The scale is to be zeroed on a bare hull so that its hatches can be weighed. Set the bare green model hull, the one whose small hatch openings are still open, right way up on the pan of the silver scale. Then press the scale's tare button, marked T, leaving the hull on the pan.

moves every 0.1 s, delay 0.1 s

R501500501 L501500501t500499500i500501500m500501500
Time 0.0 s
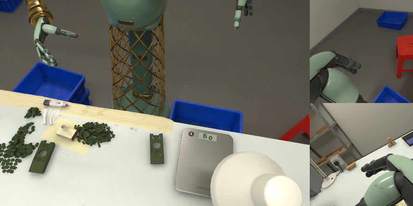C554 R439625384588524458454518413081t513490603i518589604m503589605e378605465 L562612401521592467444484419081t513510603i518411604m503411605e505569441

L499503500499498501500t500491501i500509501m500509500
L495507498499495503500t500495501i500505501m500502500
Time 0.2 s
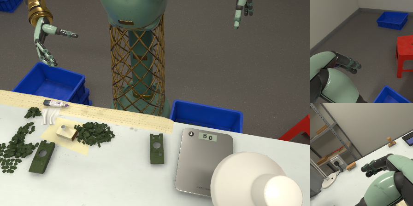C554 R439625384588524458454518413081t513490603i518589604m503589605e378605465 L562612401521592467444484418081t513509604i518412605m503411605e505569441

L491511495498491506500t500481503i500512502m500508500
L488515492497488508500t500495500i500505500
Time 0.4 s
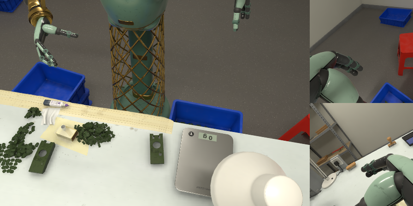C554 R439625384588524458454518413081t513490603i518589604m503589605e378605465 L560614400520592468449482416075t513504604i518417605m503415605e505569440

L486518491496486509500m500505500
L484520490496486510500m500504500
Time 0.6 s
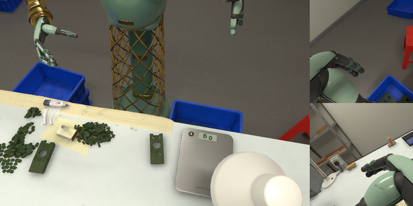C554 R439625384588524458454518413081t513490603i518589604m503589605e378605465 L557617398518593467459476412062t513496606i518423606m503420605e506570437

L484520490496485511500t500489500i500507500m500506500
L484519491496485511500t500499500i500501500m500501500
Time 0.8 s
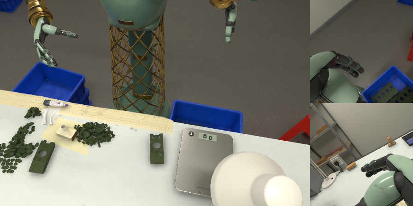C554 R439625384588524458454518413081t513490603i518589604m503589605e378605465 L553622395514593466472471409064t513499605i518423605m503421605e507572435

L483519491496485510500t500502500i500498500m500500499
L483520491496485510500m500498500
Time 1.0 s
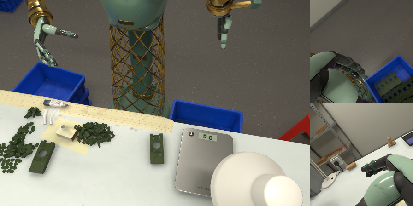C554 R439625384588524458454518413081t513490603i518589604m503589605e378605465 L549626393511593465485467407056t513494605i518426606m503423605e508573432

L484520491496485510500
L484519490495485511500
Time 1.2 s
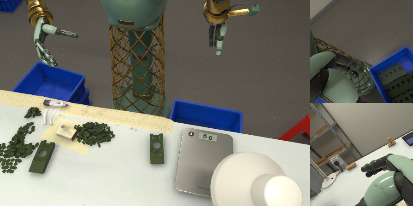C554 R439625384588524458454518413081t513490603i518589604m503589605e378605465 L545631391509593464499464407063t513498605i518423606m503422605e509574430

L483519490495485511500
L483520491496485510500
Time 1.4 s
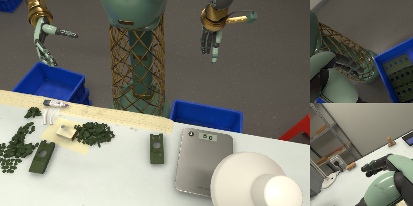C554 R439625384588524458454518413081t513490603i518589604m503589605e378605465 L541635388505592461513461409064t513499605i518422606m503422605e510575428

L484520491496485510500
L483519491496485510500
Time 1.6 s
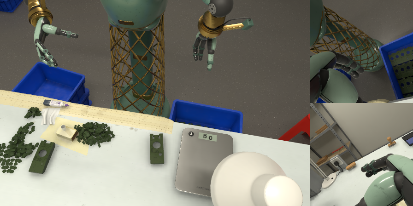C554 R439625384588524458454518413081t513490603i518589604m503589605e378605465 L536640386503591459526460412064t513499605i518422606m503422605e510576426

L483519491496484510500
L483520491496485511500
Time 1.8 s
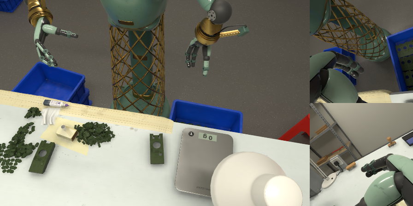C554 R439625384588524458454518413081t513490603i518589604m503589605e378605465 L532644383502590457540460417064t513499605i518422606m503422605e511577425

L484520491496485511500
L484519491496485510500
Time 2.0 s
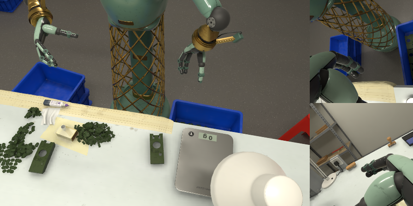C554 R439625384588524458454518413081t513490603i518589604m503589605e378605465 L528648381499589454552462424064t513499605i518422606m503422605e511578423

L483519491495485510500
L483520491495485510500
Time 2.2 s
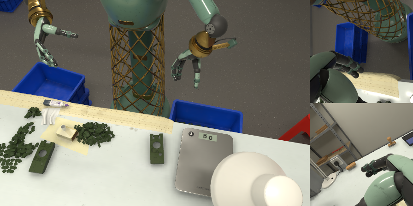C554 R439625384588524458454518413081t513490603i518589604m503589605e378605465 L525653378498588452564464432064t513499605i518422606m503422605e512579422

L483519491496485510500
L483519490496485510500
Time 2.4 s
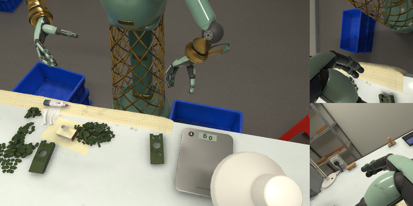C554 R439625384588524458454518413081t513490603i518589604m503589605e378605465 L520657376498586448574467442064t513499605i518422606m503422605e513580421

L483520491496485510500
L483519491496485510500
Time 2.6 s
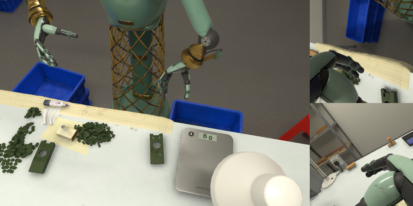C554 R439625384588524458454518413081t513490603i518589604m503589605e378605465 L516661373498584446583471452064t513499605i518422606m503422605e514582419

L483519491496485510500
L483519491495485510500
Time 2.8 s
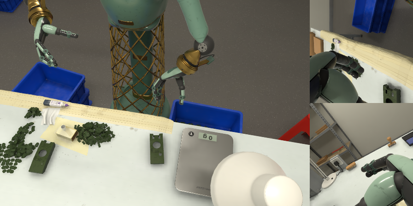C554 R439625384588524458454518413081t513490603i518589604m503589605e378605465 L512666371498582443590477463064t513499605i518422606m503422605e515583418

L482519490495485511500
L482520490496485511500
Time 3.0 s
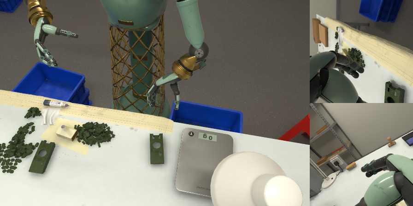C554 R439625384588524458454518413081t513490603i518589604m503589605e378605465 L508670368499580440595483475064t513499605i518422606m503422605e516585416

L484519491496486509500
L485517492496487508500e497518490
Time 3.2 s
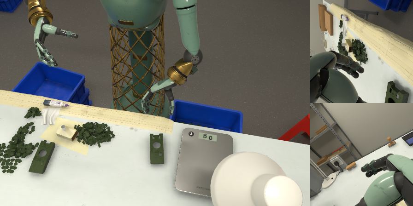C554 R439625384588524458454518413081t513490603i518589604m503589605e378605465 L504675366499579438599490487064t513499605i518422606m503422605e518589413

L488513494496489507500
L491509496497492506500
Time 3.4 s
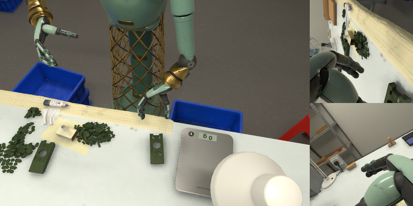C554 R439625384588524458454518413081t513490603i518589604m503589605e378605465 L501678364501577436600496497064t513499605i518422606m503422605e518592411

L495505499
L498502500499499501500
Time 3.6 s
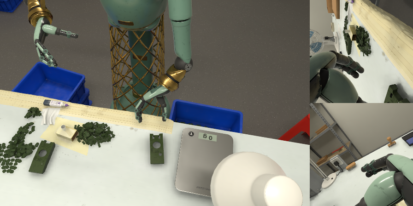C554 R439625384588524458454518413081t513490603i518589604m503589605e378605465 L499680363502576435600499502064t513499605i518422606m503422605e517595410

hold
L501500501
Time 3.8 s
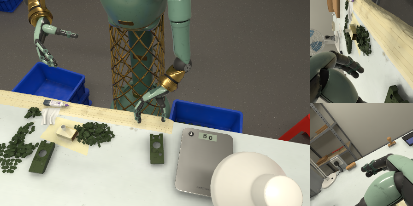C554 R439625384588524458454518413081t513490603i518589604m503589605e378605465 L499680363502576435600500502064t513499605i518422606m503422605e517595410

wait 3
L502500502
hold
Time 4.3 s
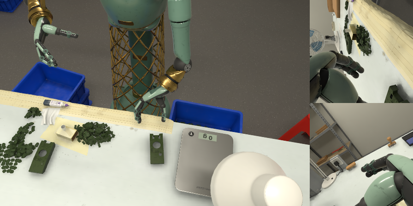C554 R439625384588524458454518413081t513490603i518589604m503589605e378605465 L499680363502576435600500502064t513499605i518422606m503422605e517595410

L501499502
hold
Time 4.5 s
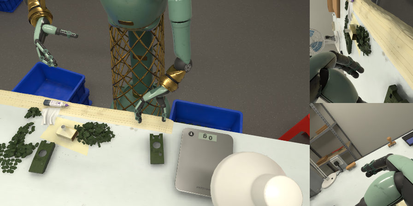C554 R439625384588524458454518413081t513490603i518589604m503589605e378605465 L500680363502576435600500502064t513499605i518422606m503422605e517595410

hold
L503506493
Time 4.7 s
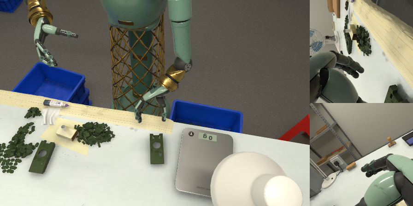C554 R439625384588524458454518413081t513490603i518589604m503589605e378605465 L499680363502576435600500502064t513499605i518422606m503422605e517595410

L506512484
L508517476500499500500
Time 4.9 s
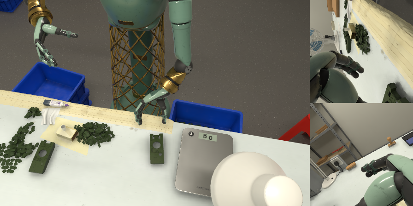C554 R439625384588524458454518413081t513490603i518589604m503589605e378605465 L500682361502576435600500502064t513499605i518422606m503422605e518597409

L509521472
L507522476
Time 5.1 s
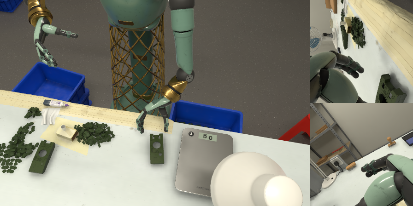C554 R439625384588524458454518413081t513490603i518589604m503589605e378605465 L502686354502576435600500503064t513499605i518422606m503422605e519602407

L504520482
L501516488
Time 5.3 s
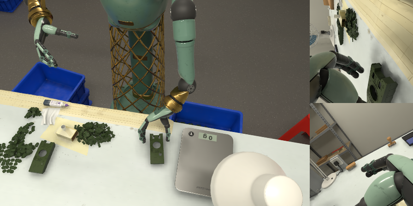C554 R440625384588524458454518413081t513490603i518589604m503589605e378605465 L503691349502576435600500503064t513499605i518422606m503422605e521609405

L501511492
L501505497
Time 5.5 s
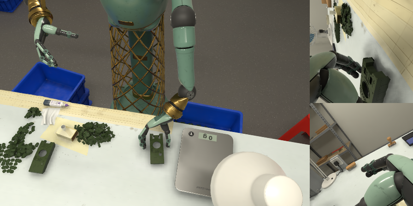C554 R440625384588524458454518413081t513490603i518589604m503589605e378605465 L503694346502576435600500503064t513499605i518422606m503422605e521614404

L500501500
hold
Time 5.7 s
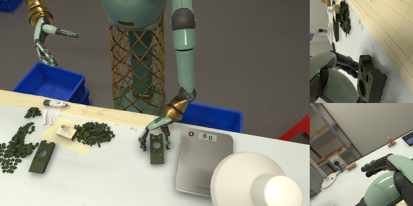C554 R439625384588524458454518413081t513490603i518589604m503589605e378605465 L503695346502576435600500503064t513499605i518422606m503422605e521616404

hold
Lt500497500i500503500m500504500
Lt500496500i500504500m500505500
Li500504500m500505500
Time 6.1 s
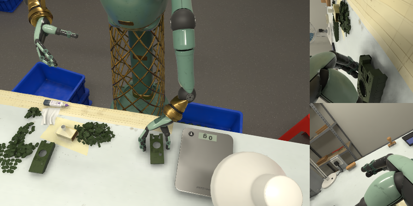C554 R439625384588524458454518413081t513490603i518589604m503589605e378605465 L503695345502576435600500503063t513499605i518423606m503422605e521617404

L501500502t500496500i500504500m500505500
Lt500496500i500504500m500505500
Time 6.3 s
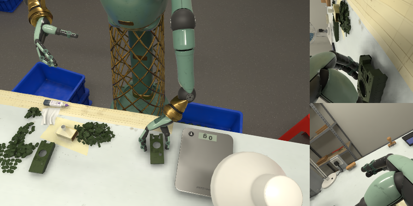C554 R439625384588524458454518413081t513490603i518589604m503589605e378605465 L503695345502576435600500503057t513496605i518425605m504426605e521616404

Li500504500m500505500
Lt500496500i500505500m500505500
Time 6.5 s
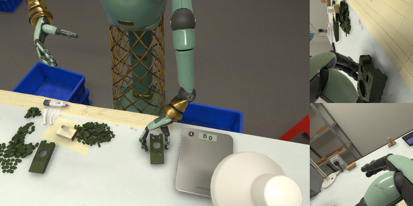C554 R439625384588524458454518413081t513490603i518589604m503589605e378605465 L503695345502576435600500503055t513494605i518427605m504428605e521617404

Lt500496500i500505500m500505500
Li500505500m500505500
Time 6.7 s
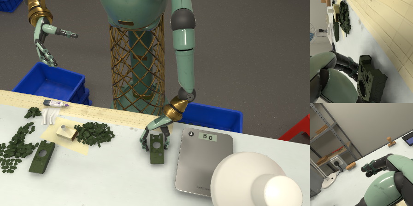C554 R439625384588524458454518413081t513490603i518589604m503589605e378605465 L503695345502576435600500503049t513492605i517429605m504432605e521617404

Lt500496500i500505500m500505500
Lt500496500i500505500m500505500
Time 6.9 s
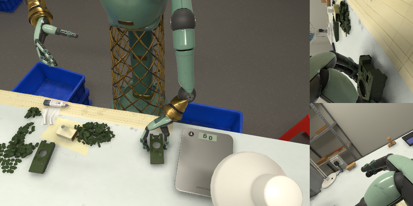C554 R439625384588524458454518413081t513490603i518589604m503589605e378605465 L503695345502576435600500503044t513490605i517432605m504435605e521617404

Lt500501500i500505500m500500499
L501499502i500505500
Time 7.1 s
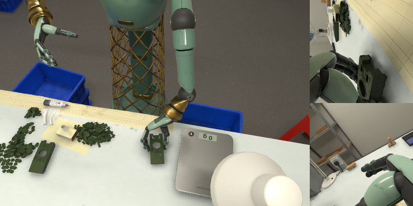C554 R439625384588524458454518413081t513490603i518589604m503589605e378605465 L503695345502576435600500503041t513489605i517435605m504436606e521617404

L501493502i501503500m500499500e496497500
L501485501t500493499m500503500e495490501
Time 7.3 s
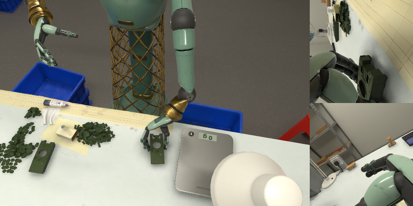C554 R439625384588524458454518413081t513490603i518589604m503589605e378605465 L503695346502576435600499503042t513491605i517437606m504436605e521616404

L505478499t501487499i500504499m500505500e501485502
L510474498t501483498i499507499m500506499e503486501
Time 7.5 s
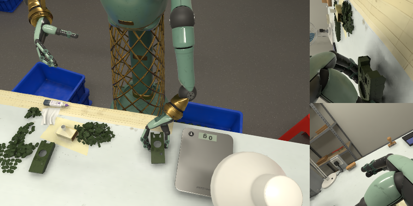C554 R440625384588524458454518413081t513490603i518589604m503589605e378605465 L503692345502576435600500503041t513491605i518437606m504436605e520614405

L513479497t500490499i499505499m500504499e506491501
L513486496e514497500
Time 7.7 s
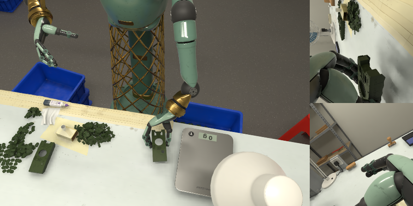C554 R439625384588524458454518413081t513490603i518589604m503589605e378605465 L505686345502576435600499503039t513488605i518437606m503437605e521609405

L509493498i500506499e512500500
hold
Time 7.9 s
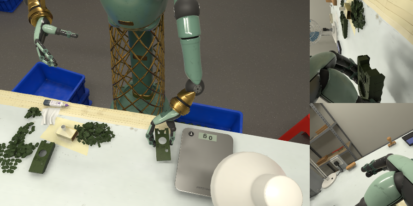C554 R439625384588524458454518413081t513490603i518589604m503589605e378605465 L508683343502576435600500503039t513488605i517437605m503437605e524607406

hold
hold
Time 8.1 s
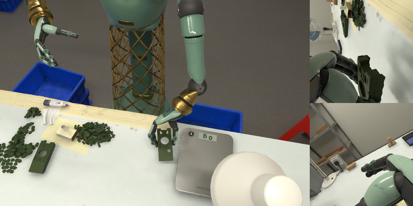C554 R440625384588524458454518413081t513490603i518589604m503589605e378605465 L509683343502576435600500503039t513488605i518437605m503437605e526607406

hold
hold
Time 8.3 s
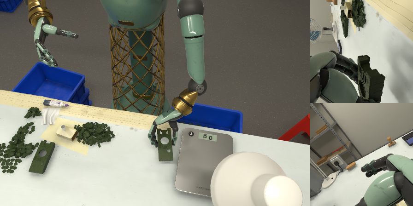C554 R440625384588524458454518413081t513490603i518589604m503589605e378605465 L509683343502576435600500503039t513488605i518437605m503437605e526607406

L500499502
hold
L500500502
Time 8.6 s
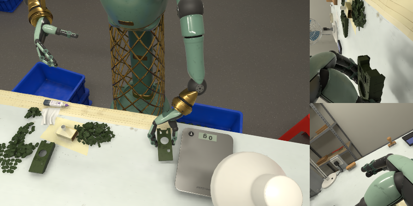C554 R440625384588524458454518413081t513490603i518589604m503589605e378605465 L509683343502576435600499503039t513488605i518437605m503437605e525607406

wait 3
L508499499499497500500
L515499495499493500500
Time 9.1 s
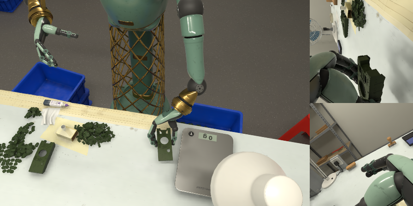C554 R440625384588524458454518413081t513490603i518589604m503589605e378605465 L509683343502576435600499503039t513488605i518437605m503437605e525607406

L520499493499489500500
L522499493498486500500
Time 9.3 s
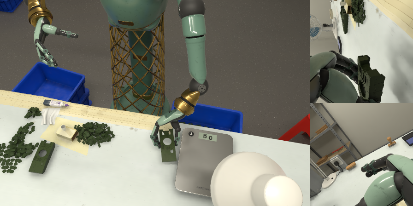C554 R439625384588524458454518413081t513490603i518589604m503589605e378605465 L512683342506575435600500508039t513488605i518437605m503437605e527607406

L522499492497484500500
L522499492498483500500
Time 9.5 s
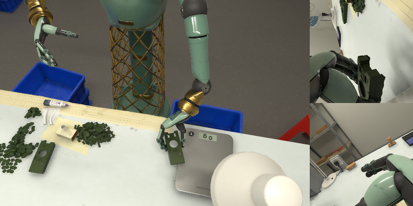C554 R440625384588524458454518413081t513490603i518589604m503589605e378605465 L517683340512575435598500518039t513488605i518437605m503437605e529607406

L521498493498483500500e507503500
L520498493497482500500t501491499e507503500
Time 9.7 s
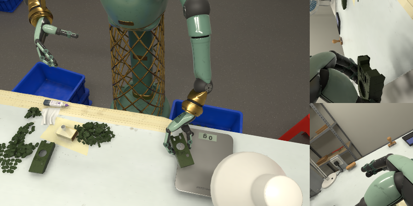C554 R440625384588524458454518413081t513490603i518589604m503589605e378605465 L521683338519574435596500528039t513488605i518437605m503437605e530607406

L521499493498482500500e504504500
L522501492498483500500t501490499e500509498
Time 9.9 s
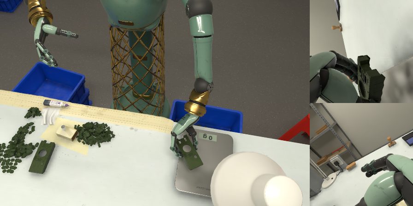C554 R440625384588524458454518413081t513490603i518589604m503589605e378605465 L527682336529572438590501544039t513488605i518437605m503437605e532607406

L522505491498485499500
L522510492498486499500t500488499i500507499m500505499
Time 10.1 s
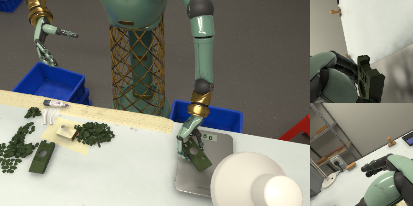C554 R440625384588524458454518413081t513490603i518589604m503589605e378605465 L532682333537572441583502555039t513488605i518437605m503437605e532608406

L516514495499491500500t500487498i500508498
L509517498t500486498
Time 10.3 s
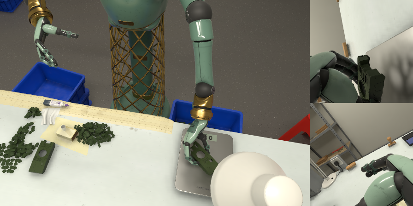C554 R440625384588524458454518413081t513490603i518589604m503589605e378605465 L538684331544571445577502564039t513488605i518437605m503437605e531612405

L504514500499499500500t500489499i499507499
L501510502t500491499i499505499m500504499e503513500
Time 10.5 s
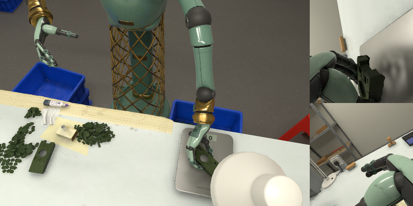C554 R440625384588524458454518413081t513490603i518589604m503589605e378605465 L540688330545571446575502566038t513488605i518437605m503437605e532616405

hold
L499501502
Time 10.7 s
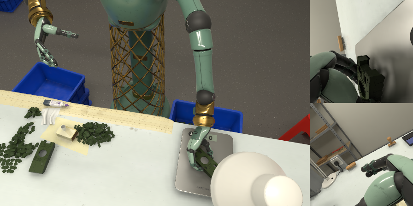C554 R440625384588524458454518413081t513490603i518589604m503589605e378605465 L540691330545571446575503566039t513488605i517437605m503437605e533619405

Lt502491499m501504499
hold
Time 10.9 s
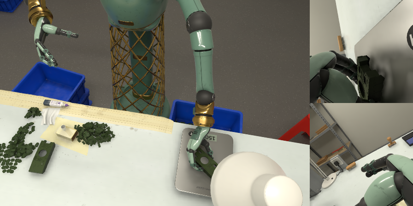C554 R440625384588524458454518413081t513490603i518589604m503589605e378605465 L540691330546571446575503566039t512489605i517437605m503437605e533619405

Lt502493499i500504499m500503499
L500501502t500497500i500501500m500501500
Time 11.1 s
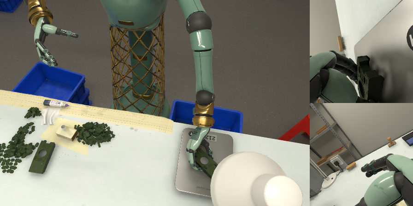C554 R440625384588524458454518413081t513490603i518589604m503589605e378605465 L540691330546571446575503566039t512489605i517438605m504437605e533619405

Lt500501500i500499500m499499500
L500501502t500502500i500498500m500498500
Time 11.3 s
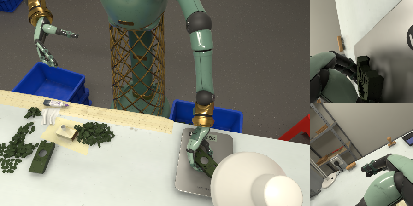C554 R440625384588524458454518413081t513490603i518589604m503589605e378605465 L540691330546571446575503566039t512489604i517437605m503437605e533619405

Lt500503500i500496500m500496500
Lt500504500i500495500m500495500
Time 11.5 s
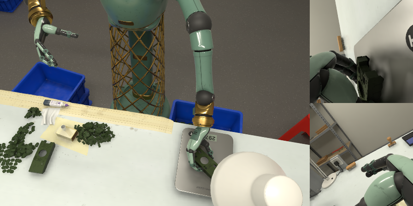C554 R439625384588524458454518413081t513490603i518589604m503589605e378605465 L540691330546571446575503566042t512490604i517437605m503436605e533620405

L499499502t501511500i501484500m500487500
L496492506i501480500m500486500
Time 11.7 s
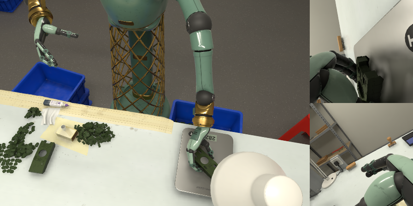C554 R440625384588524458454518413081t513490603i518589604m503589605e378605465 L540691330545571446575503566045t512492604i517435605m503433605e533620405

L492483511i502481499
L488478522501501500500i501495500
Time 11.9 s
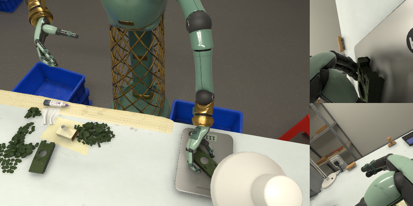C554 R440625384588524458454518413081t513490603i518589604m503589605e378605465 L539690331545571446575503566063t512499605i517423605m503425606e533617405

L485477533502501501500i500502500
L486484542504501502500i500505501
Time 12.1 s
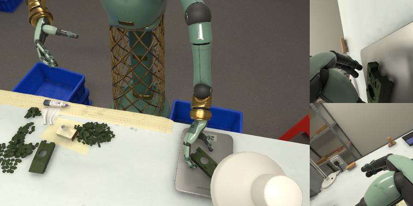C554 R440625384588524458454518413081t513490603i518589604m503589605e378605465 L537686335545571446575503566072t512502604i518415605m503420605e531610406

L487494547505502503500
L488499545506503503500e495482506
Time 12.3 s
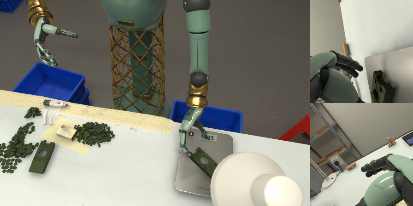C554 R439625384588524458454518413081t513490603i518589604m503589605e378605465 L534682344544573447576502565071t513502604i518418605m503420605e529601408

L490501539506502502500
L492501530504501502500
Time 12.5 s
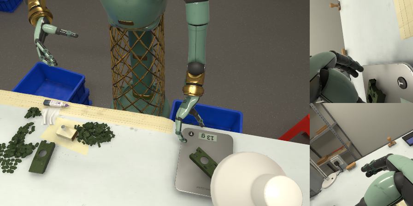C554 R440625384588524458454518413081t513490603i518589604m503589605e378605465 L531681354541576449577501564070t513502604i518419606m503419605e528596409

L495501521
L498501511501501501500
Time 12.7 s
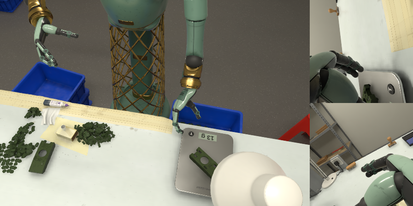C554 R440625384588524458454518413081t513490603i518589604m503589605e378605465 L529681361540578451577500563070t513502604i518419606m503419605e527594410

L500501504
hold
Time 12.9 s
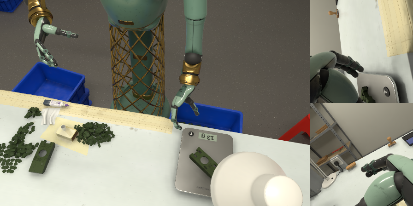C554 R439625384588524458454518413081t513490603i518589604m503589605e378605465 L528682364539578451578500563070t513502604i518419606m503419605e527593411

hold
hold
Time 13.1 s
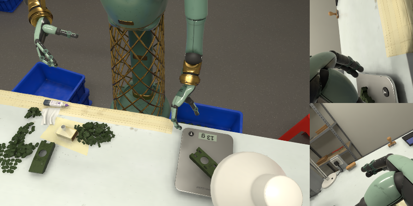C554 R440625384588524458454518413081t513490603i518589604m503589605e378605465 L528682364539579452578500563070t513502604i518419606m503419605e528594411

hold
hold
L500500500
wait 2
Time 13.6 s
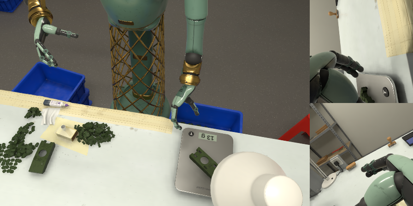C554 R440625384588524458454518413081t513490603i518589604m503589605e378605465 L528682363539579452578500563070t513502604i518419606m503419605e528594411

hold
Lt504498501i500498499
Lt525484500i501487496m500492500
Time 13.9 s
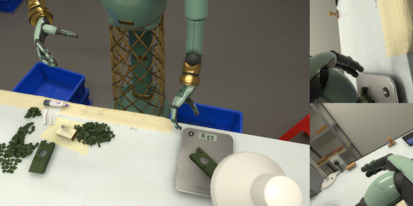C554 R440625384588524458454518413081t513490603i518589604m503589605e378605465 L528682363539579452578500563070t513502604i518419606m503419605e528594411

Lt545460490i502475489m500478498
Lt545439474i504468482m500466491
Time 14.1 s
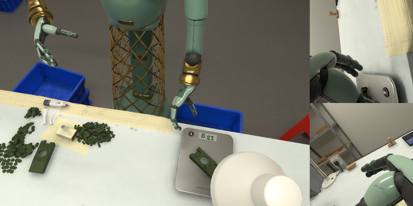C554 R440625384588524458454518413081t513490603i518589604m503589605e378605465 L528682363539579452578500563069t526495606i518412604m503415606e528594411

Lt519430461i504472479m501462482
Lt492443464m501473483
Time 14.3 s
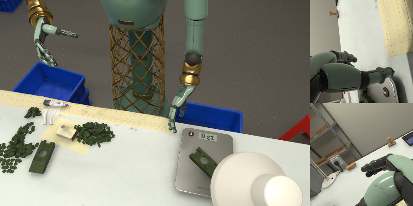C554 R440625384588524458454518413081t513490603i518589604m503589605e378605465 L528682363539579452578500563054t562459591i521392593m503393601e528594411

Lt482466478i501492492m501487490
Lt488487492i499501501m500498498
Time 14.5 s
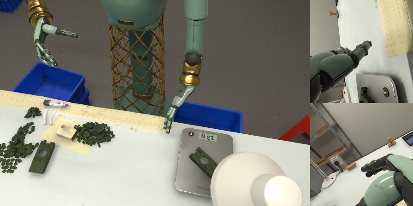C554 R439625384588524458454518413081t513490603i518589604m503589605e378605465 L528682363539579452578500563031t557422567i523381583m504374589e528594411

Lt496502503i495517515m499519513
Lt495517510i491544525m499558516
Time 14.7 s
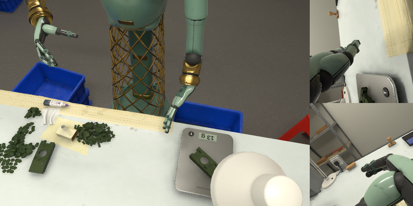C554 R439625384588524458454518413081t513490603i518589604m503589605e378605465 L528682363539579452578500563024t550415563i522381583m504374589e528594411

Lt487529510i494570520m501583489
Lt476538503i497563509m502569465
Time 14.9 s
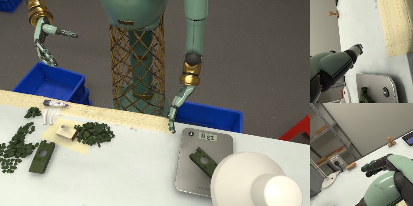C554 R440625384588524458454518413081t513490603i518589604m503589605e378605465 L528682363539579452578500563003t546423571i516406602m503410605e528594411

Lt475533495i500542498m503535462
Lt482521495i500516497
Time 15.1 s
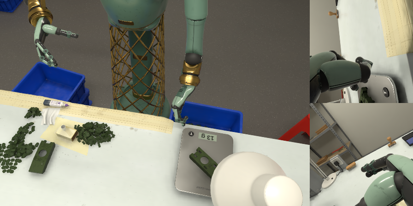C554 R440625384588524458454518413081t513490603i518589604m503589605e378605465 L528682363539579452578500563000t533445573i514449607m505460578e528594411

Lt490511496i500506498m500502493
Lt497503499m500501495
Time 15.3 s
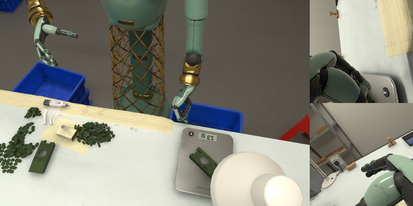C554 R440625384588524458454518413081t513490603i518589604m503589605e378605465 L528682363539579452578500563000t521459569i514457605m505463567e528594411

L503502499t499501499i500501500
L506508495t498502499i500501500
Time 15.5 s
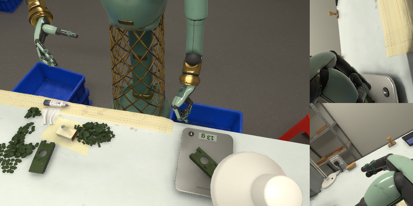C554 R439625384588524458454518413081t513490603i518589604m503589605e378605465 L528682363539579452578500563000t519461568i514460604m505464564e528594411

L508513491
L509516490i500501500
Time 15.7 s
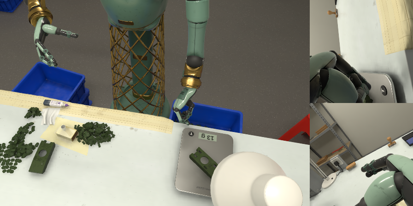C554 R439625384588524458454518413081t513490603i518589604m503589605e378605465 L530684362539579452578500563000t518462568i514459605m505464563e529595410

L507515492
L504512496
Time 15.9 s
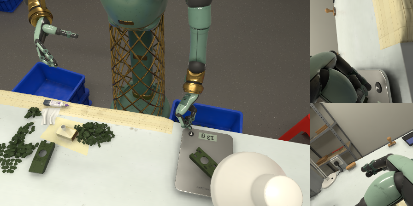C554 R440625384588524458454518413081t513490603i518589604m503589605e378605465 L532688359539579452578500563000t517463567i514460605m505464563e530599408

L501509500
L500507501
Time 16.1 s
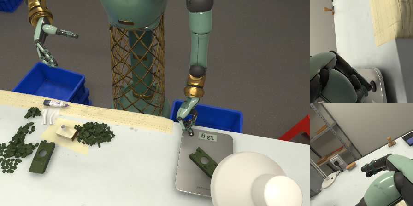C554 R440625384588524458454518413081t513490603i518589604m503589605e378605465 L532691358539579452578500563000t517463567i514460605m505464563e531602408

L500505502
hold
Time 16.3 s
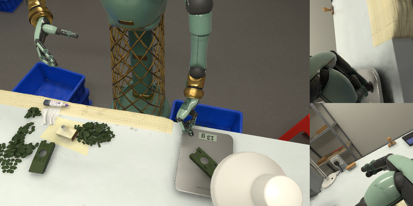C554 R440625384588524458454518413081t513490603i518589604m503589605e378605465 L532692358539578451578500563000t517463567i515461604m505464563e531604407

hold
R501500500
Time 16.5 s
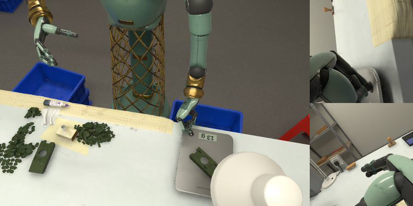C554 R439625384588524458454518413081t513490603i518589604m503589605e378605465 L532692358539578451578501563000t517463567i515460604m505464563e531604407

hold
L500497501
L500487502
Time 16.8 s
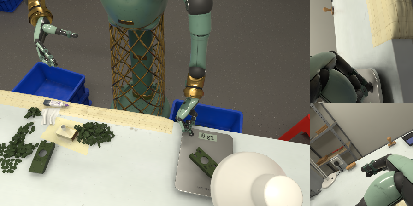C554 R439625384588524458454518413081t513490603i518589604m503589605e378605465 L532692358539578451578501563000t517463567i515461604m505464563e531604407

L498474504e495476508
L495465509
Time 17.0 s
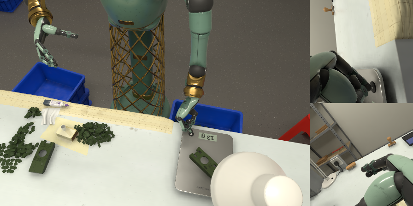C554 R440625384588524458454518413081t513490603i518589604m503589605e378605465 L532689358538579452578500563000t517463567i515460604m505464563e531601408

L493466511
L494473509
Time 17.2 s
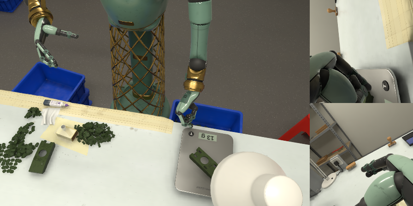C554 R440625384588524458454518413081t513490603i518589604m503589605e378605465 L531682360538579452578500563000t517463567i515460604m505464563e530594411

L496484506
L499494502
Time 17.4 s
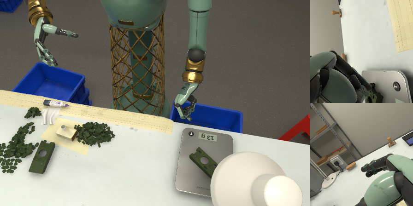C554 R439625384588524458454518413081t513490603i518589604m503589605e378605465 L530675362539579452578500563000t517463567i515460604m505464563e529588414

hold
hold
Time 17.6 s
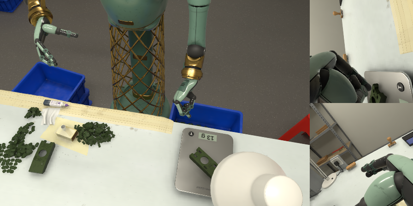C554 R439625384588524458454518413081t513490603i518589604m503589605e378605465 L529674362539579452578500563000t517463567i515460604m505464563e529587415

hold
Lt500500502i500497501
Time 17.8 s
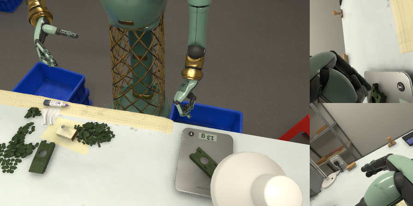C554 R440625384588524458454518413081t513490603i518589604m503589605e378605465 L529674362539579452578500563000t517463567i515460604m505464563e529587415

Lt500501512i499485503m500499509
Lt498514531i500473504m499492527
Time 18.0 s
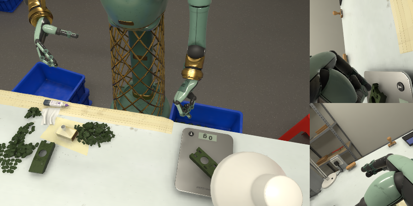C554 R440625384588524458454518413081t513490603i518589604m503589605e378605465 L529674362539579452578500563000t517463568i514460605m505464563e529587415

Lt496538535i501458500m498468540
Lt496546524i503466499m499449533
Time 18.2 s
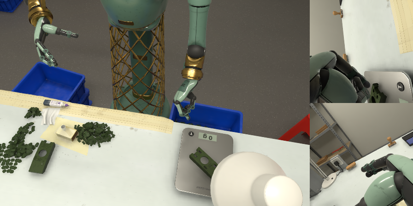C554 R440625384588524458454518413081t513490603i518589604m503589605e378605465 L529674362539579452578500563000t517464580i514449607m505464573e529587415

Lt498535508i504475496m499454517
Lt499518498m500476502
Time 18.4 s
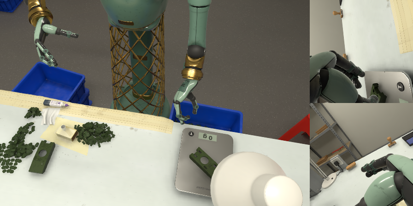C554 R440625384588524458454518413081t513490603i518589604m503589605e378605465 L529674362539579452578500563049t514492605i515422607m503438603e529587415

Lm500490499
hold
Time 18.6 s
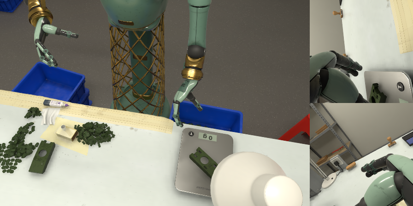C554 R440625384588524458454518413081t513490603i518589604m503589605e378605465 L529674362539579452578500563081t513507604i518413605m503414606e529587415

hold
Lt500501500
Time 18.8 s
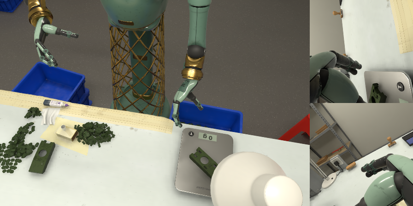C554 R440625384588524458454518413081t513490603i518589604m503589605e378605465 L529674362539579452578500563081t513509603i518411604m503412605e529587415

hold
hold
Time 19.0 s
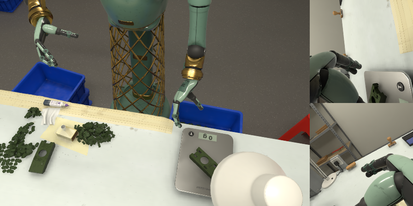C554 R440625384588524458454518413081t513490603i518589604m503589605e378605465 L529674362539579452578500563081t513510603i518411604m503411605e529587415

hold
hold
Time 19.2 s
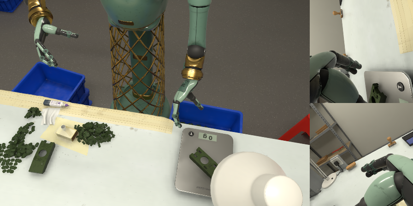C554 R440625384588524458454518413081t513490603i518589604m503589605e378605465 L529674362539579452578500563081t513511603i518411604m503411605e529587415

hold
hold
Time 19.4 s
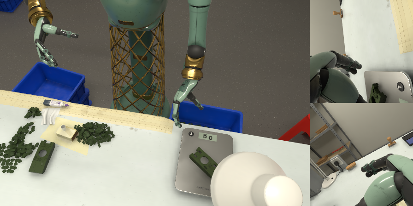C554 R440625384588524458454518413081t513490603i518589604m503589605e378605465 L529674362539579452578500563081t513511603i518411604m503411605e529587415

done
